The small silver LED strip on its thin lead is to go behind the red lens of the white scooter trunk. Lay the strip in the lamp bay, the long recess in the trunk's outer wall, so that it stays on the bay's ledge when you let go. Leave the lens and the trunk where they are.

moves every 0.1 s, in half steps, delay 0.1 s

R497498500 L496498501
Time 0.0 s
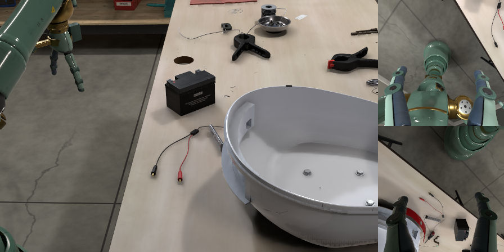C532 R435618484500600500434500575084t500451596i500549597e412600431 L422601554500600500566500425083t500550596i500451597e369588572

Rt500498499i500502499
Rt500491495i500509495
Rt500483489i500517489 L497500500
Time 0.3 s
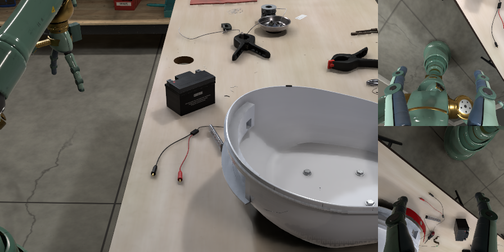C532 R435618484500600500434500575084t500447595i500552596e412600431 L422601554500600500566500425083t500550596i500451597e369588572

Rt500481485i500520485
Rt500486488i500516487
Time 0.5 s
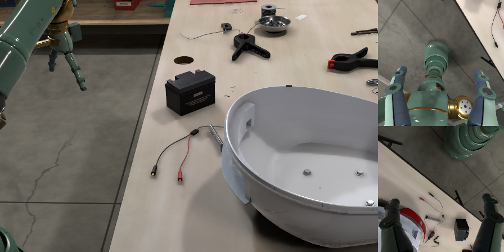C532 R435618484500600500434500575084t500438589i500560590e412600431 L422601554500600500566500425083t500550596i500451597e369588572

hold
Rt500497497
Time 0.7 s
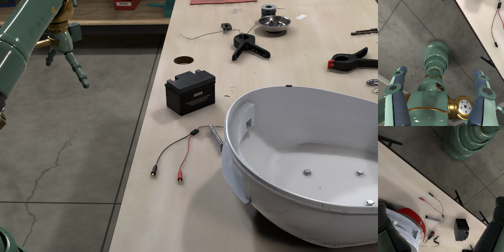C532 R435618484500600500434500575084t500428581i500571582e412600431 L422601554500600500566500425083t500550596i500451597e369588572

hold
Rt500499499i500500501
R502504506500512497500t500505504i500495504e491488504
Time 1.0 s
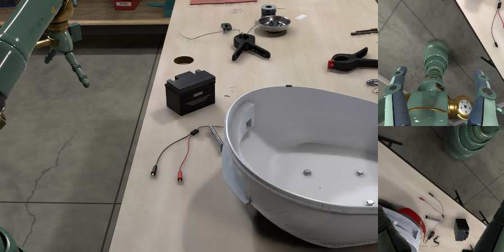C532 R435618484500600500434500575084t500427579i500573580e412600431 L422601554500600500566500425083t500550596i500451597e369588572

R510510513502534496500t500505504i500496504e484478509
R521518524504558492500t500505504e484472515
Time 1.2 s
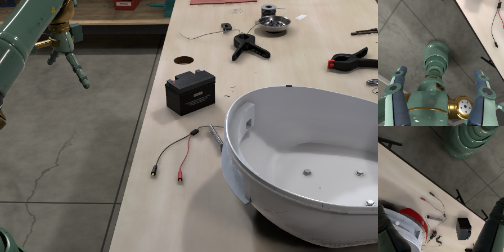C532 R436619485501600500439500580084t500430582i500569584e411599431 L422601554500600500566500425083t500550596i500451597e369588572

R534528535508580487500t500504504e485464524
R540534537514592485500e498474524
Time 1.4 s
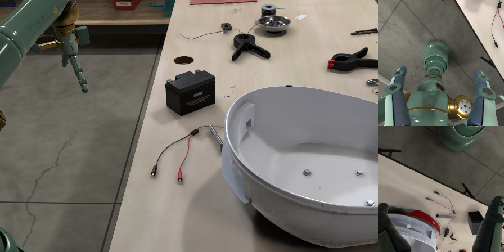C532 R440622489506600502469500595084t500433585i500567586e408594434 L422601554500600500566500425083t500550596i500451597e369589572

R540536537517596482500t500499499i500506494e516488518
R542538536521596482500t500505503i500496503e528500514
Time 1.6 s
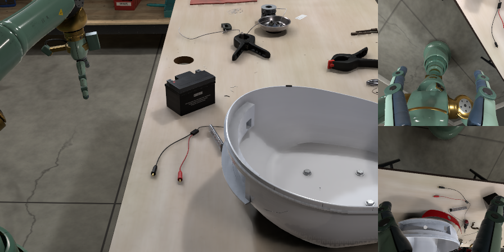C532 R445626493514599504505495600084t500434586i500568585e410593436 L422601554500600500566500425083t500550596i500451597e369588572

R545538536527596482500t500501501i500501499e520494520
R548540537532594483500i500499500e521494522
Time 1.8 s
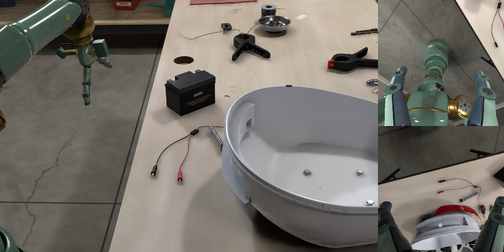C532 R449629496520598506531488594084t500436587i500567586e411593436 L422601554500600500566500425083t500550596i500451597e369588572

R549540538535592484500t500499499i500499500e525492524
R550542537541590484500i500498501e532498523
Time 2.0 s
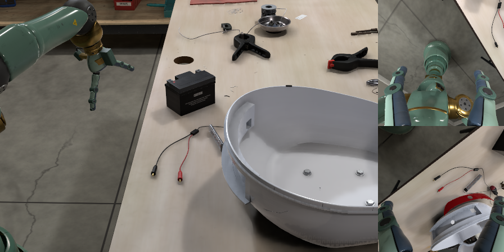C532 R457635501531594510566471570084t500435587i500566586e415591440 L422601554500600500566500425083t500550596i500451597e369588572

R552546533545590484500t500506504i500490507e530498527
R554546532551588484500t500518509i500472512e538506527
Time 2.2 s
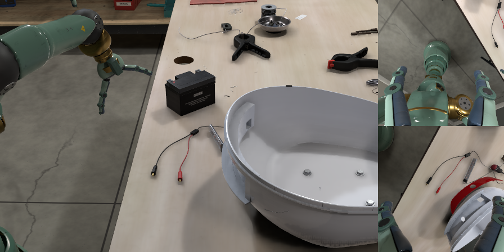C532 R463640505541590513582457539084t500437588i500564588e418591443 L422601554500600500566500425083t500550596i500451597e369588572

R555544534554584485500t500499499i500501499e541506532
R560546533559580486500t500493495
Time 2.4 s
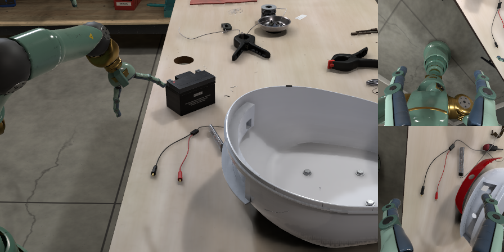C532 R470645508551585515586448503084t500445593i500551595e422592446 L422601554500600500566500425083t500550596i500451597e369588572

R561550532565576487500
R560552530570574487500
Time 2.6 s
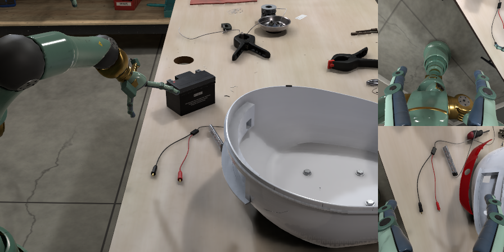C532 R477651512560578519578447467084t500437587i500562589e427593450 L422601554500600500566500425083t500550596i500451597e369588572

R562552529573570488500
R552542523563556491500e561580505
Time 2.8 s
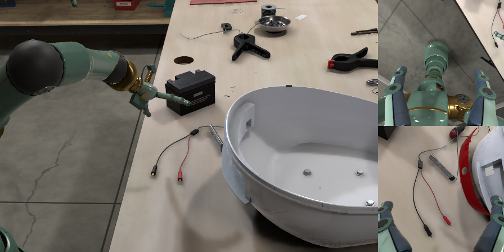C532 R482655514567572521567454442084t500436586i500564587e431596451 L422601554500600500566500425083t500550596i500451597e369588572

R536528515547536492500e545576496
R524520512536524495500e532564496 L494498499
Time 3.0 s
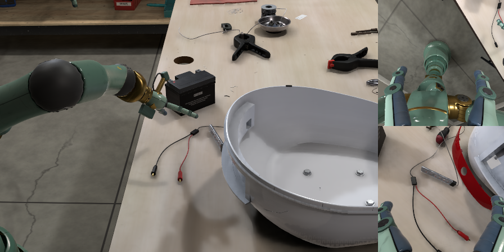C532 R489660517574563523551469420084t500436586i500564587e439609451 L422601554500600500566500425083t500550596i500451597e369588572

R521518512532522496500e526556501
R521520514529520496500e525566504
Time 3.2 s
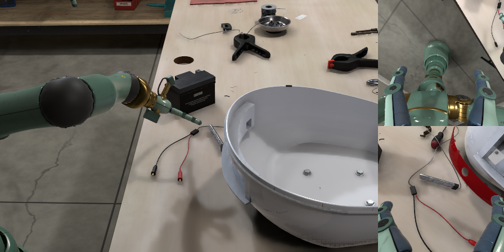C532 R492662518577559524544479413084t500436586i500564587e442615450 L422601554500600500566500425083t500550596i500451597e369588572

R521518514528518497500e523582498
R517514510525514496500e516582495
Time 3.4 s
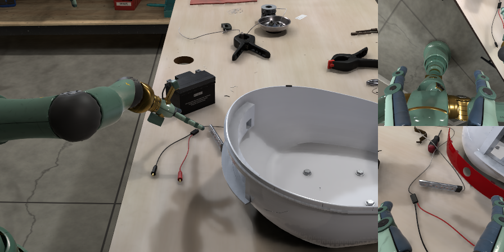C532 R494664519579556525539485409084t500436586i500564587e443619450 L422601554500600500566500425083t500550596i500451597e369588572

R514510505520512497500e509570496 Le503502498
R510504500513508498500e506544498
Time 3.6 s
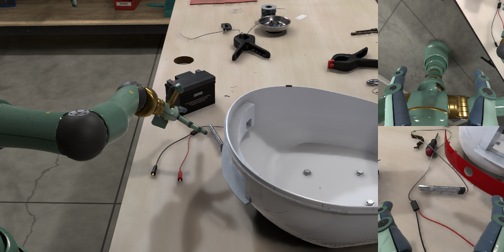C532 R496666520581553525533494406084t500436586i500564587e445631449 L422601554500600500566500425083t500550596i500451597e369588572

Re501514502
R498496501
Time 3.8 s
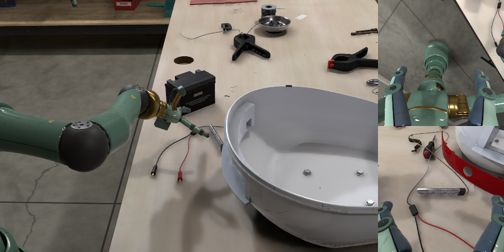C532 R497666520582552525531496405084t500436586i500564587e445633449 L422601554500600500566500425083t500550596i500451597e369589572

R497496502500500500500
hold
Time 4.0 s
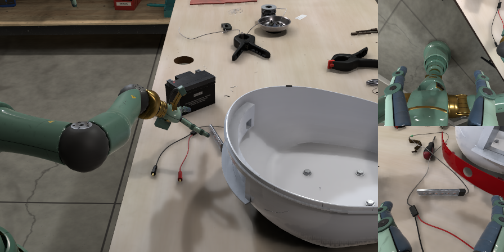C532 R497666520582552525531497405084t500436586i500564587e445633449 L422601554500600500566500425083t500550596i500451597e369589572

hold
L497502500
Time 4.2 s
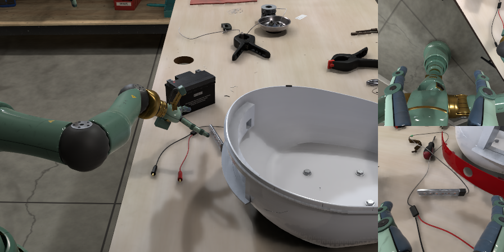C532 R497666520582552525531497405084t500436586i500564587e445633449 L422601554500600500566500425083t500550596i500451597e369589572

R497496500e501508502 L497508500
Re502516499 L496514501
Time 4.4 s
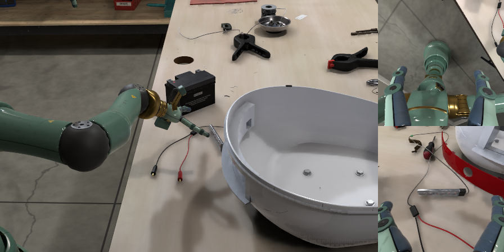C532 R497666520582552525532496405084t500436586i500564587e445634449 L422602554500600500566500425083t500550596i500451597e369589572

Re502520499 L496520501e505524506
Re502522499 L496526501e506528508
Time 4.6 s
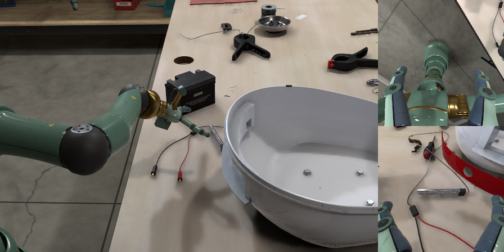C532 R497666520582552525531496405084t500436586i500564587e445636448 L422604554500600500566500425083t500550596i500451597e369592573

Re502528499 L497532502e506534505
R497496500e503532500 L498536501e506540505
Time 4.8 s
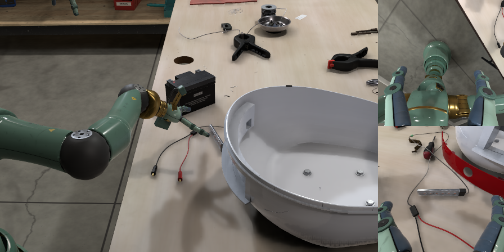C532 R497666520582552525532496405084t500436586i500564587e445637448 L422607554500600500566500425083t500550596i500451597e369593573

Re503532500 L497538500e506542505
Re504534502 L494538499e506542505
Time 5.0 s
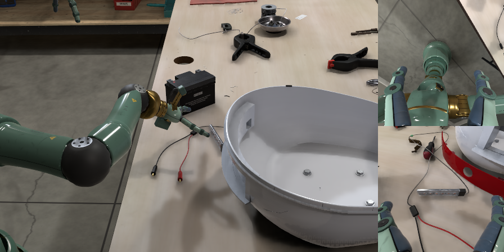C532 R497666520582552525532496405084t500436586i500564587e446642448 L422613554500600500566500425083t500550596i500451597e370599574

Re504534502 L494538499e508542507
Re505532504 L496538501e508542507
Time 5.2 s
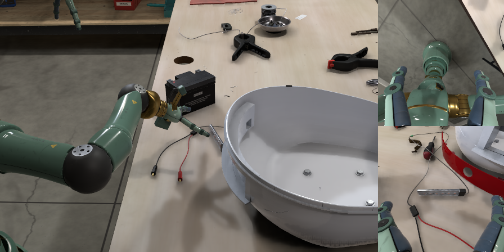C532 R497666520582552525532496405084t500436586i500564587e446646448 L422617554500600500566500425083t500550596i500451597e370604575

Re504530505 L497536500e506538505
R497498500e504528505 L496530498e506534505
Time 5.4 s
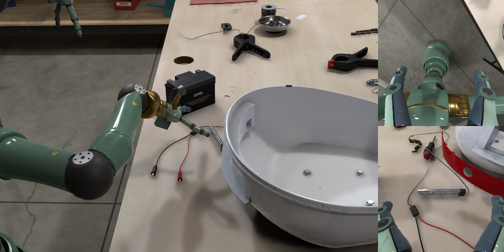C532 R497666520582552525532496405084t500436586i500564587e446650448 L422621554500600500566500425083t500550596i500451597e371608576

Re504524505 L494526499e506530505
Re504518505 L496522501e505526504
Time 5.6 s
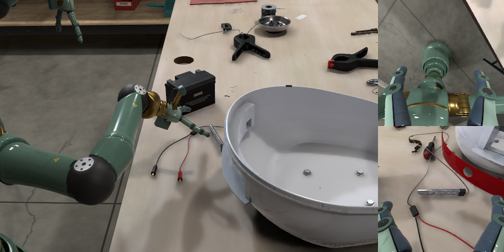C532 R497666520582552525532497405084t500436586i500564587e446652448 L422624554500600500566500425083t500550596i500451597e371611577

R497500500 L496514498e504518502
L496506498e503510500
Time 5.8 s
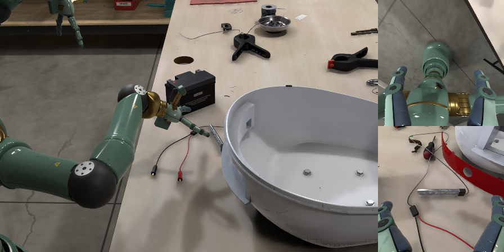C532 R497666520582552525532496405084t500436586i500564587e447654448 L422626554500600500566500425083t500550596i500451597e371613577

hold
R498498501 L496500501
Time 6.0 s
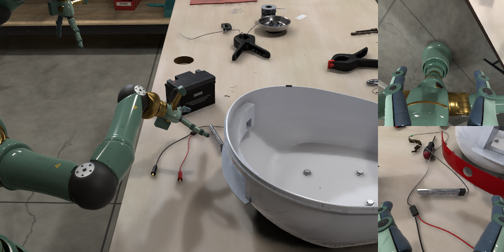C532 R497666520582552525531497405084t500436586i500564587e447654448 L422626554500600500566500425083t500550596i500451597e371613577

hold
hold
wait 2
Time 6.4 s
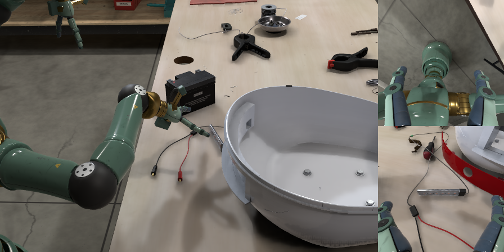C532 R497666520582552525531496405084t500436586i500564587e447654449 L422626554500600500566500425083t500550596i500451597e371613577

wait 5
R505510504502500499500
R516524505504502499500
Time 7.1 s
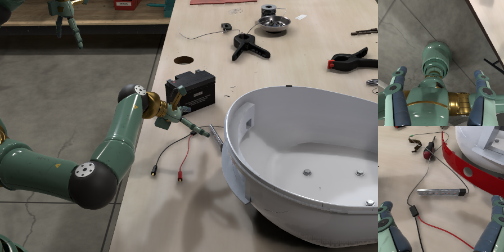C532 R497666520582552525531497405084t500436586i500564587e447654449 L422626554500600500566500425083t500550596i500451597e371613577

R525536506504504499500
R528540507504504499500
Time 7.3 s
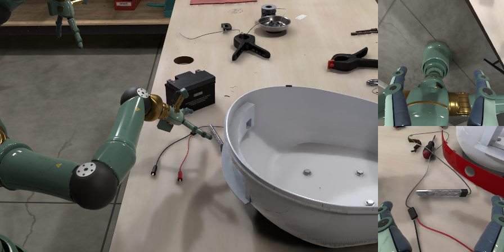C532 R500670521582551525531498405084t500436586i500564587e447655450 L422626554500600500566500425083t500550596i500451597e371613577

R526534511e508496517
R523526510502500499500e508488517
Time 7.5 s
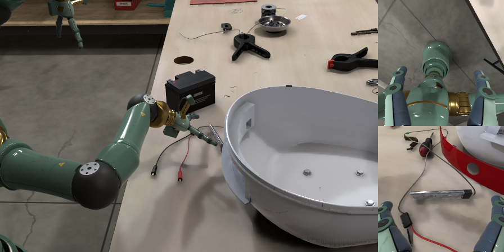C532 R503673521582551525529499404084t500436586i500564587e448655450 L422626554500600500566500425083t500550596i500451597e371613577

R518516507
R512510503
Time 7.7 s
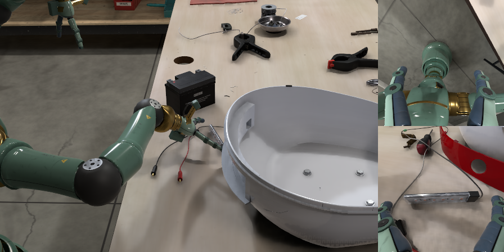C532 R506677522583550525529500404084t500436586i500564587e449654452 L422626554500600500566500425083t500550596i500451597e371613577

hold
R500500500
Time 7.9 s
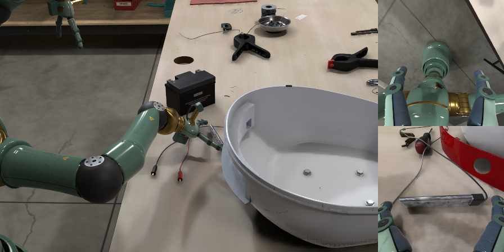C532 R508678523583550525529500404084t500436586i500564587e449654453 L422626554500600500566500425083t500550596i500451597e371613577

hold
hold
hold
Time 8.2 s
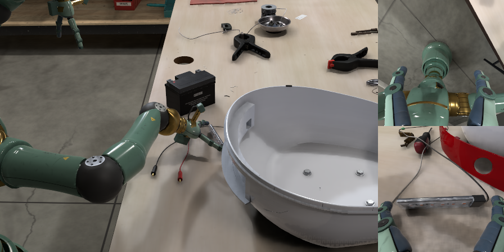C532 R508678523583550525529500404084t500436586i500564587e449654453 L422626554500600500566500425083t500550596i500451597e371613577

hold
R496496501
R496494501
hold
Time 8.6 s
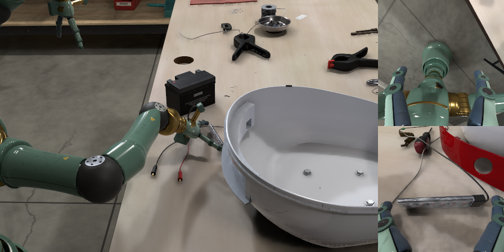C532 R507678523583550525529500404084t500436586i500564587e449654453 L422626554500600500566500425083t500550596i500451597e371613577

hold
hold
Rt500511508i500488508
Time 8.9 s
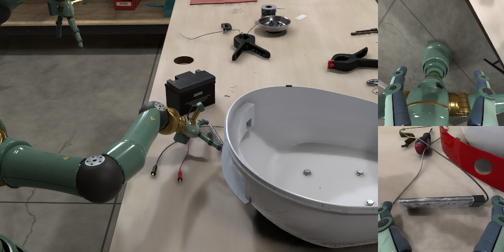C532 R507678523583550525529500404084t500436586i500564587e449654453 L422626554500600500566500425083t500550596i500451597e371613577

Rt500503503i500495503
Rt500503502
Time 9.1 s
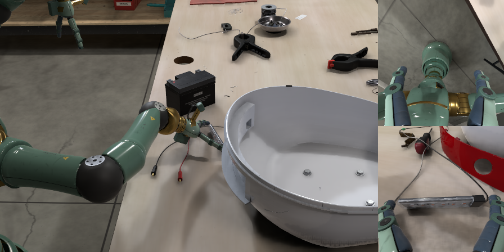C532 R507678523583550525529500404084t500441590i500560591e449654453 L422626554500600500566500425083t500550596i500451597e371613577

Rt500501500i500495503
Rt500501500i500496503
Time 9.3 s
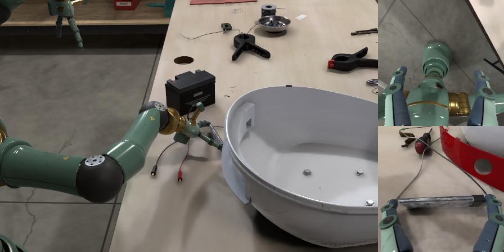C532 R507678523583550525529500404084t500441590i500558591e449654453 L422626554500600500566500425083t500550596i500451597e371613577

hold
Rt500502502i500496502
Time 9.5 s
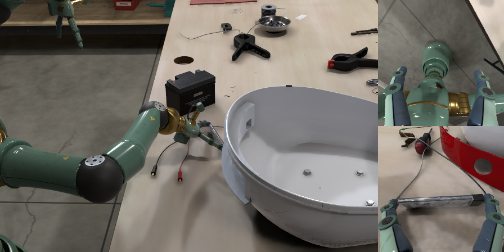C532 R507678523583550525529500404084t500441590i500557592e449654453 L422626554500600500566500425083t500550596i500451597e371613577

Rt500507504i500489504
Rt500512506i500482506
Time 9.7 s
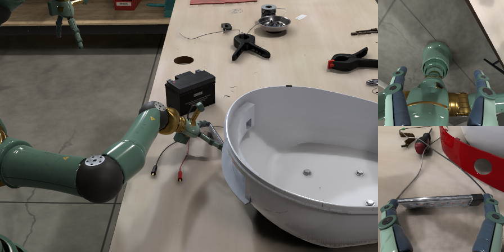C532 R507678523583550525529500404084t500441591i500556593e449654453 L422626554500600500566500425083t500550596i500451597e371613577

Rt500513506i500482506
hold
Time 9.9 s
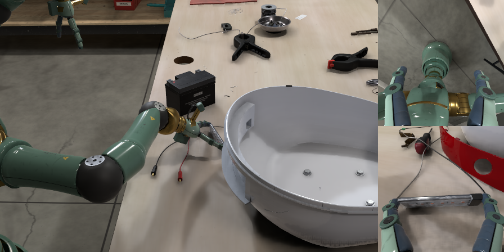C532 R507678523583550525529500404084t500442591i500554593e449654453 L422626554500600500566500425083t500550596i500451597e371613577

R492486499i500483506
R484468499
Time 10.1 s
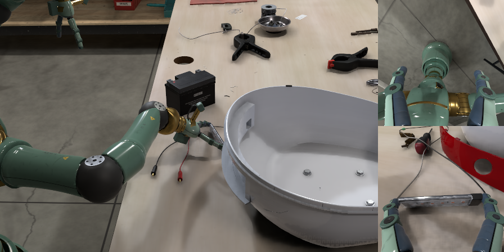C532 R507677523583550525529500404084t500443592i500554593e449654453 L422626554500600500566500425083t500550596i500451597e371613577

R475444496
R468426491500502500500
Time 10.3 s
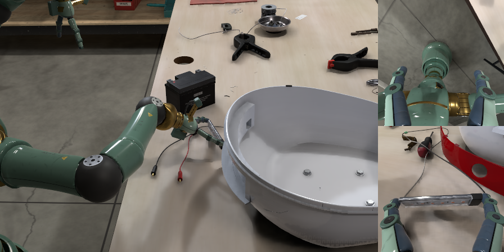C532 R505672523583550525529500404084t500443592i500555593e448652452 L422626554500600500566500425083t500550596i500451597e371613577

R465426474500506500500
R466436451500510500500
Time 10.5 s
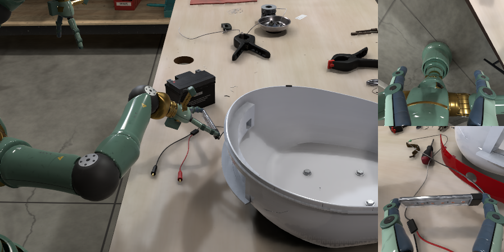C532 R501664520583550524527500404084t500443592i500555593e447651450 L422626554500600500566500425083t500550596i500451597e371613577

R471452427500512500500
R475466414499514498500
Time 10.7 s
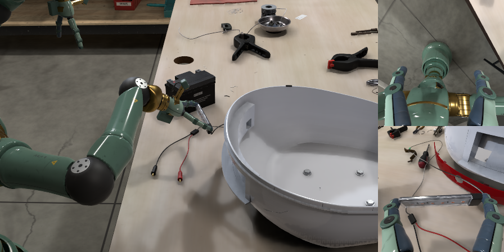C532 R498658512584550520523500403084t500443592i500555593e444652445 L422626554500600500566500425083t500550596i500451597e371613577

R482476406497516500500
R489480406497516500500
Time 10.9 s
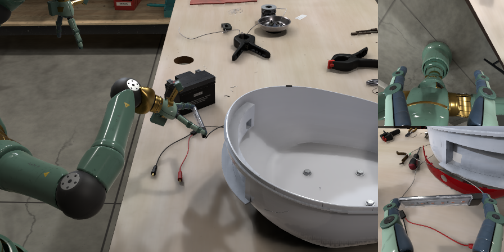C532 R496656502585550515517499402084t500443592i500554593e441656440 L422626554500600500566500425083t500550596i500451597e371613577

R497484405500514500500
R502490406500514500500
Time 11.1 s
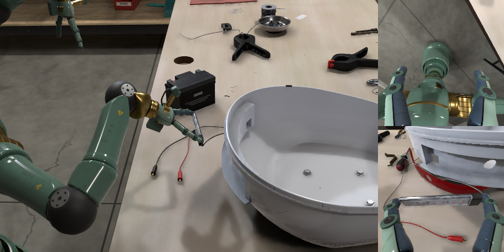C532 R496654492586550510512499401084t500443592i500554593e437661436 L422626554500600500566500425083t500550596i500451597e371613577

R507496410497514500500
R511498414497514500500
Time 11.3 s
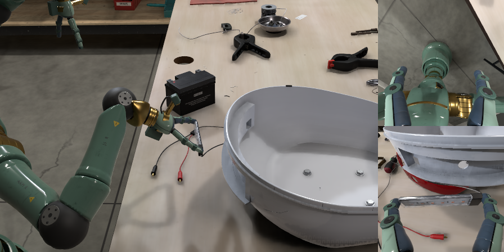C532 R496654484586550507508499400084t500443592i500554593e435664434 L422626554500600500566500425083t500550596i500451597e371613577

R509496431499510498500
R506498451500508500500
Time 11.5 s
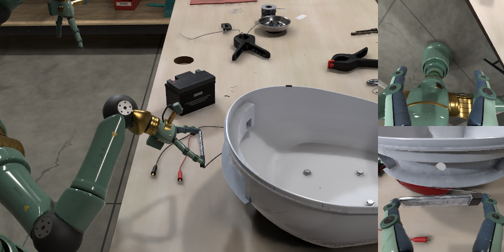C532 R498654474586550501503498400084t500443592i500554593e431669431 L422626554500600500566500425083t500550596i500451597e371613577

R501496472
hold
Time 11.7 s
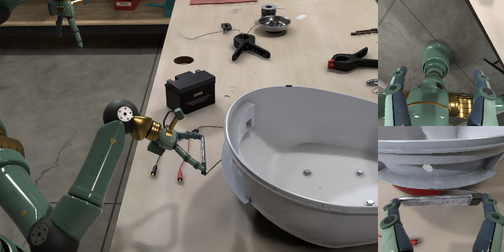C532 R498654470586551500501498400084t500443592i500554593e430671431 L422626554500600500566500425083t500550596i500451597e371613577

R497498500
hold
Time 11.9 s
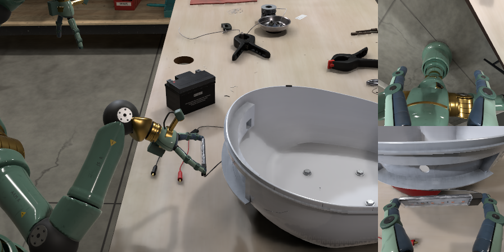C532 R498654470586551500501498400084t500443592i500554593e430671431 L422626554500600500566500425083t500550596i500451597e371613577

hold
R512498503
R533500508
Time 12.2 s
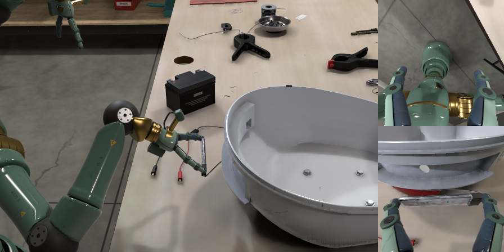C532 R498654470586551500501498400084t500443592i500554593e431670431 L422626554500600500566500425083t500550596i500451597e371613577

R547504510
R551508512
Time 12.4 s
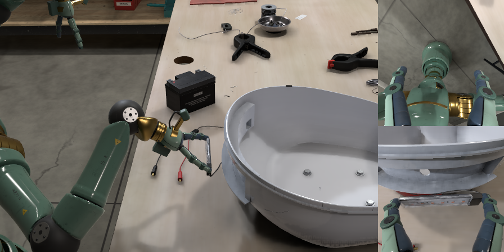C532 R502654471586551500501498400084t500443592i500554593e431669431 L422626554500600500566500425083t500550596i500451597e371613577

R543506510
R530504507499498498500
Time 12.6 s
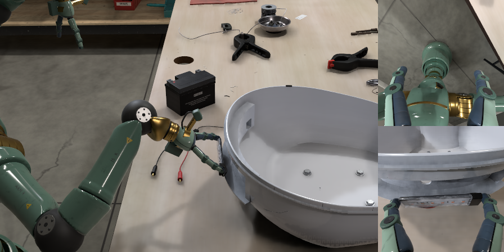C532 R508655472586551500501498400084t500443592i500554593e433667433 L422626554500600500566500425083t500550596i500451597e371613577

R518504507
R508506504
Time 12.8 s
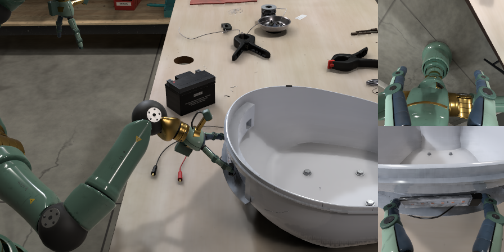C532 R512656473586550500502497400084t500443592i500554593e435665434 L422626554500600500566500425083t500550596i500451597e371613577

R502504503
hold
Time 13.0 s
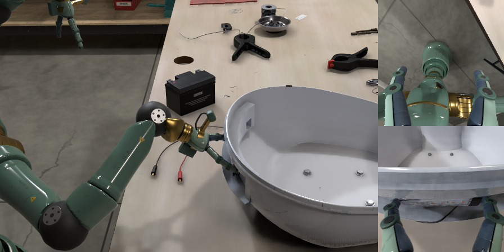C532 R513657473586550500502497400084t500443592i500554593e435665434 L422626554500600500566500425083t500550596i500451597e371613577

hold
Rt500510505i500484506
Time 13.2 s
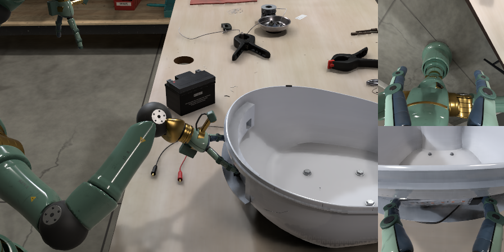C532 R513657473587550500502497400084t500443592i500555593e435664434 L421626554500600500566500425083t500550596i500451597e371613577

Rt500504502i500493503
R499498498t500499500i500501500
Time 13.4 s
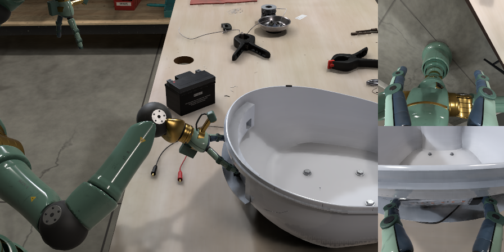C532 R513657473587550500502497400084t500443592i500555593e435664434 L422626554500600500566500425083t500550596i500451597e371613577

Rt500497498i500502498
Rt500496497i500504497
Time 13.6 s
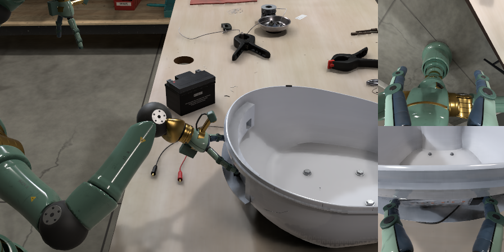C532 R513657473586550500502497400084t500441591i500556592e435665434 L422626554500600500566500425083t500550596i500451597e371613577

Rt500494495i500508495
Ri500507496
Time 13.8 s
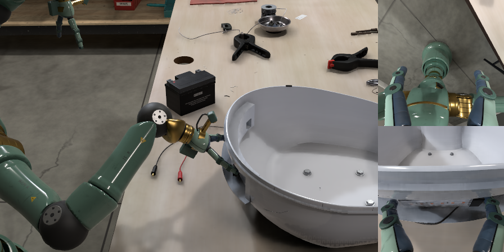C532 R513657473586550500502497400084t500439590i500557591e435665434 L422626554500600500566500425083t500550596i500451597e371613577

Rt500498498
hold
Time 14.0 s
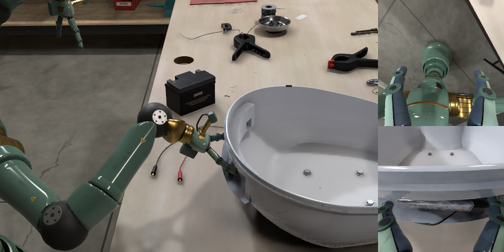C532 R513657473586550500502497400084t500435586i500563588e435665434 L422626554500600500566500425083t500550596i500451597e371613577

R486496501
R470494500
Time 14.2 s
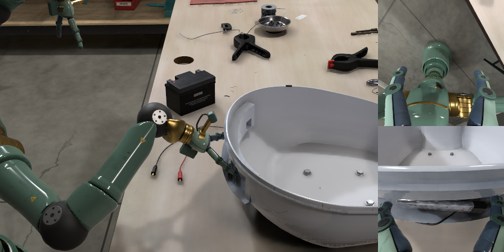C532 R513657473587550500502497400084t500435586i500564588e435665434 L422626554500600500566500425083t500550596i500451597e371613577

R452490499
R439488498
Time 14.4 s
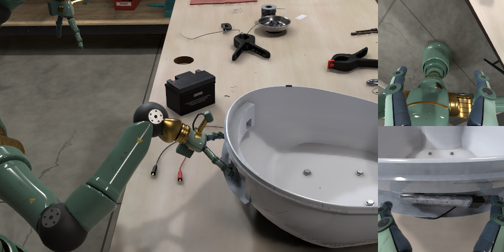C532 R509657473587550500502498400084t500435586i500564588e433667433 L422626554500600500566500425083t500550596i500451597e371613577

R434484499e485512486
R436480498
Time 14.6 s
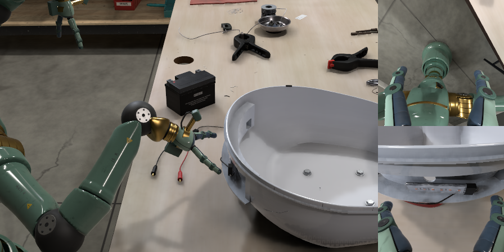C532 R504656473587550500502497400084t500435586i500564588e433668432 L422626554500600500566500425083t500550596i500451597e371613577

R446482498
R458484501
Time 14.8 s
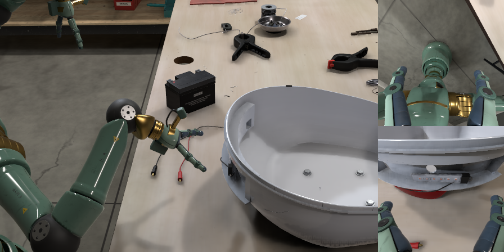C532 R497654473587550500502497400084t500435586i500564588e431669431 L422626554500600500566500425083t500550596i500451597e371614577

R476492501
R490496500
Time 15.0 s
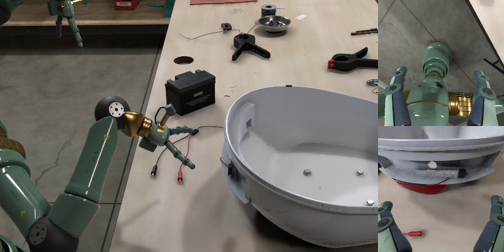C532 R492652473587550500502497400084t500435586i500564588e430670430 L422626554500600500566500425083t500550596i500451597e371614577

hold
hold
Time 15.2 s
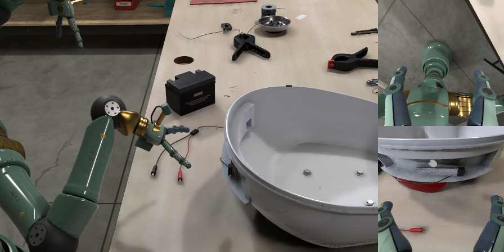C532 R492652473587550500502497400084t500435586i500564588e430670430 L422626554500600500566500425083t500550596i500451597e371614577

hold
hold
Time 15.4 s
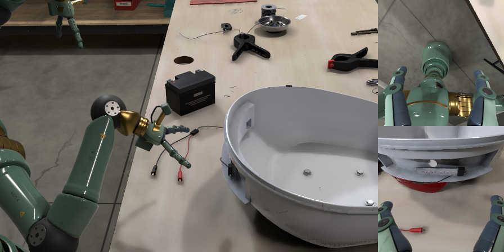C532 R492652473587550500502497400084t500435586i500564588e430670430 L422626554500600500566500425083t500550596i500451597e371614577

hold
hold
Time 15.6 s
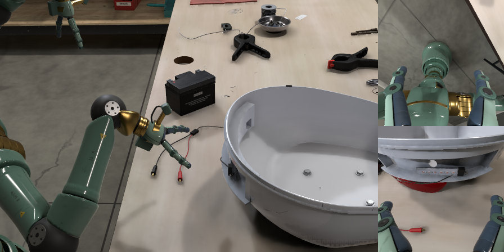C532 R492652473587550500502497400084t500435586i500564588e430670430 L422626554500600500566500425083t500550596i500451597e371614577

hold
hold
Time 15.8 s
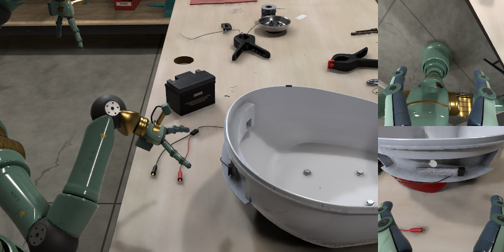C532 R492652473587550500502497400084t500435586i500564588e430670430 L422626554500600500566500425083t500550596i500451597e371614577

done
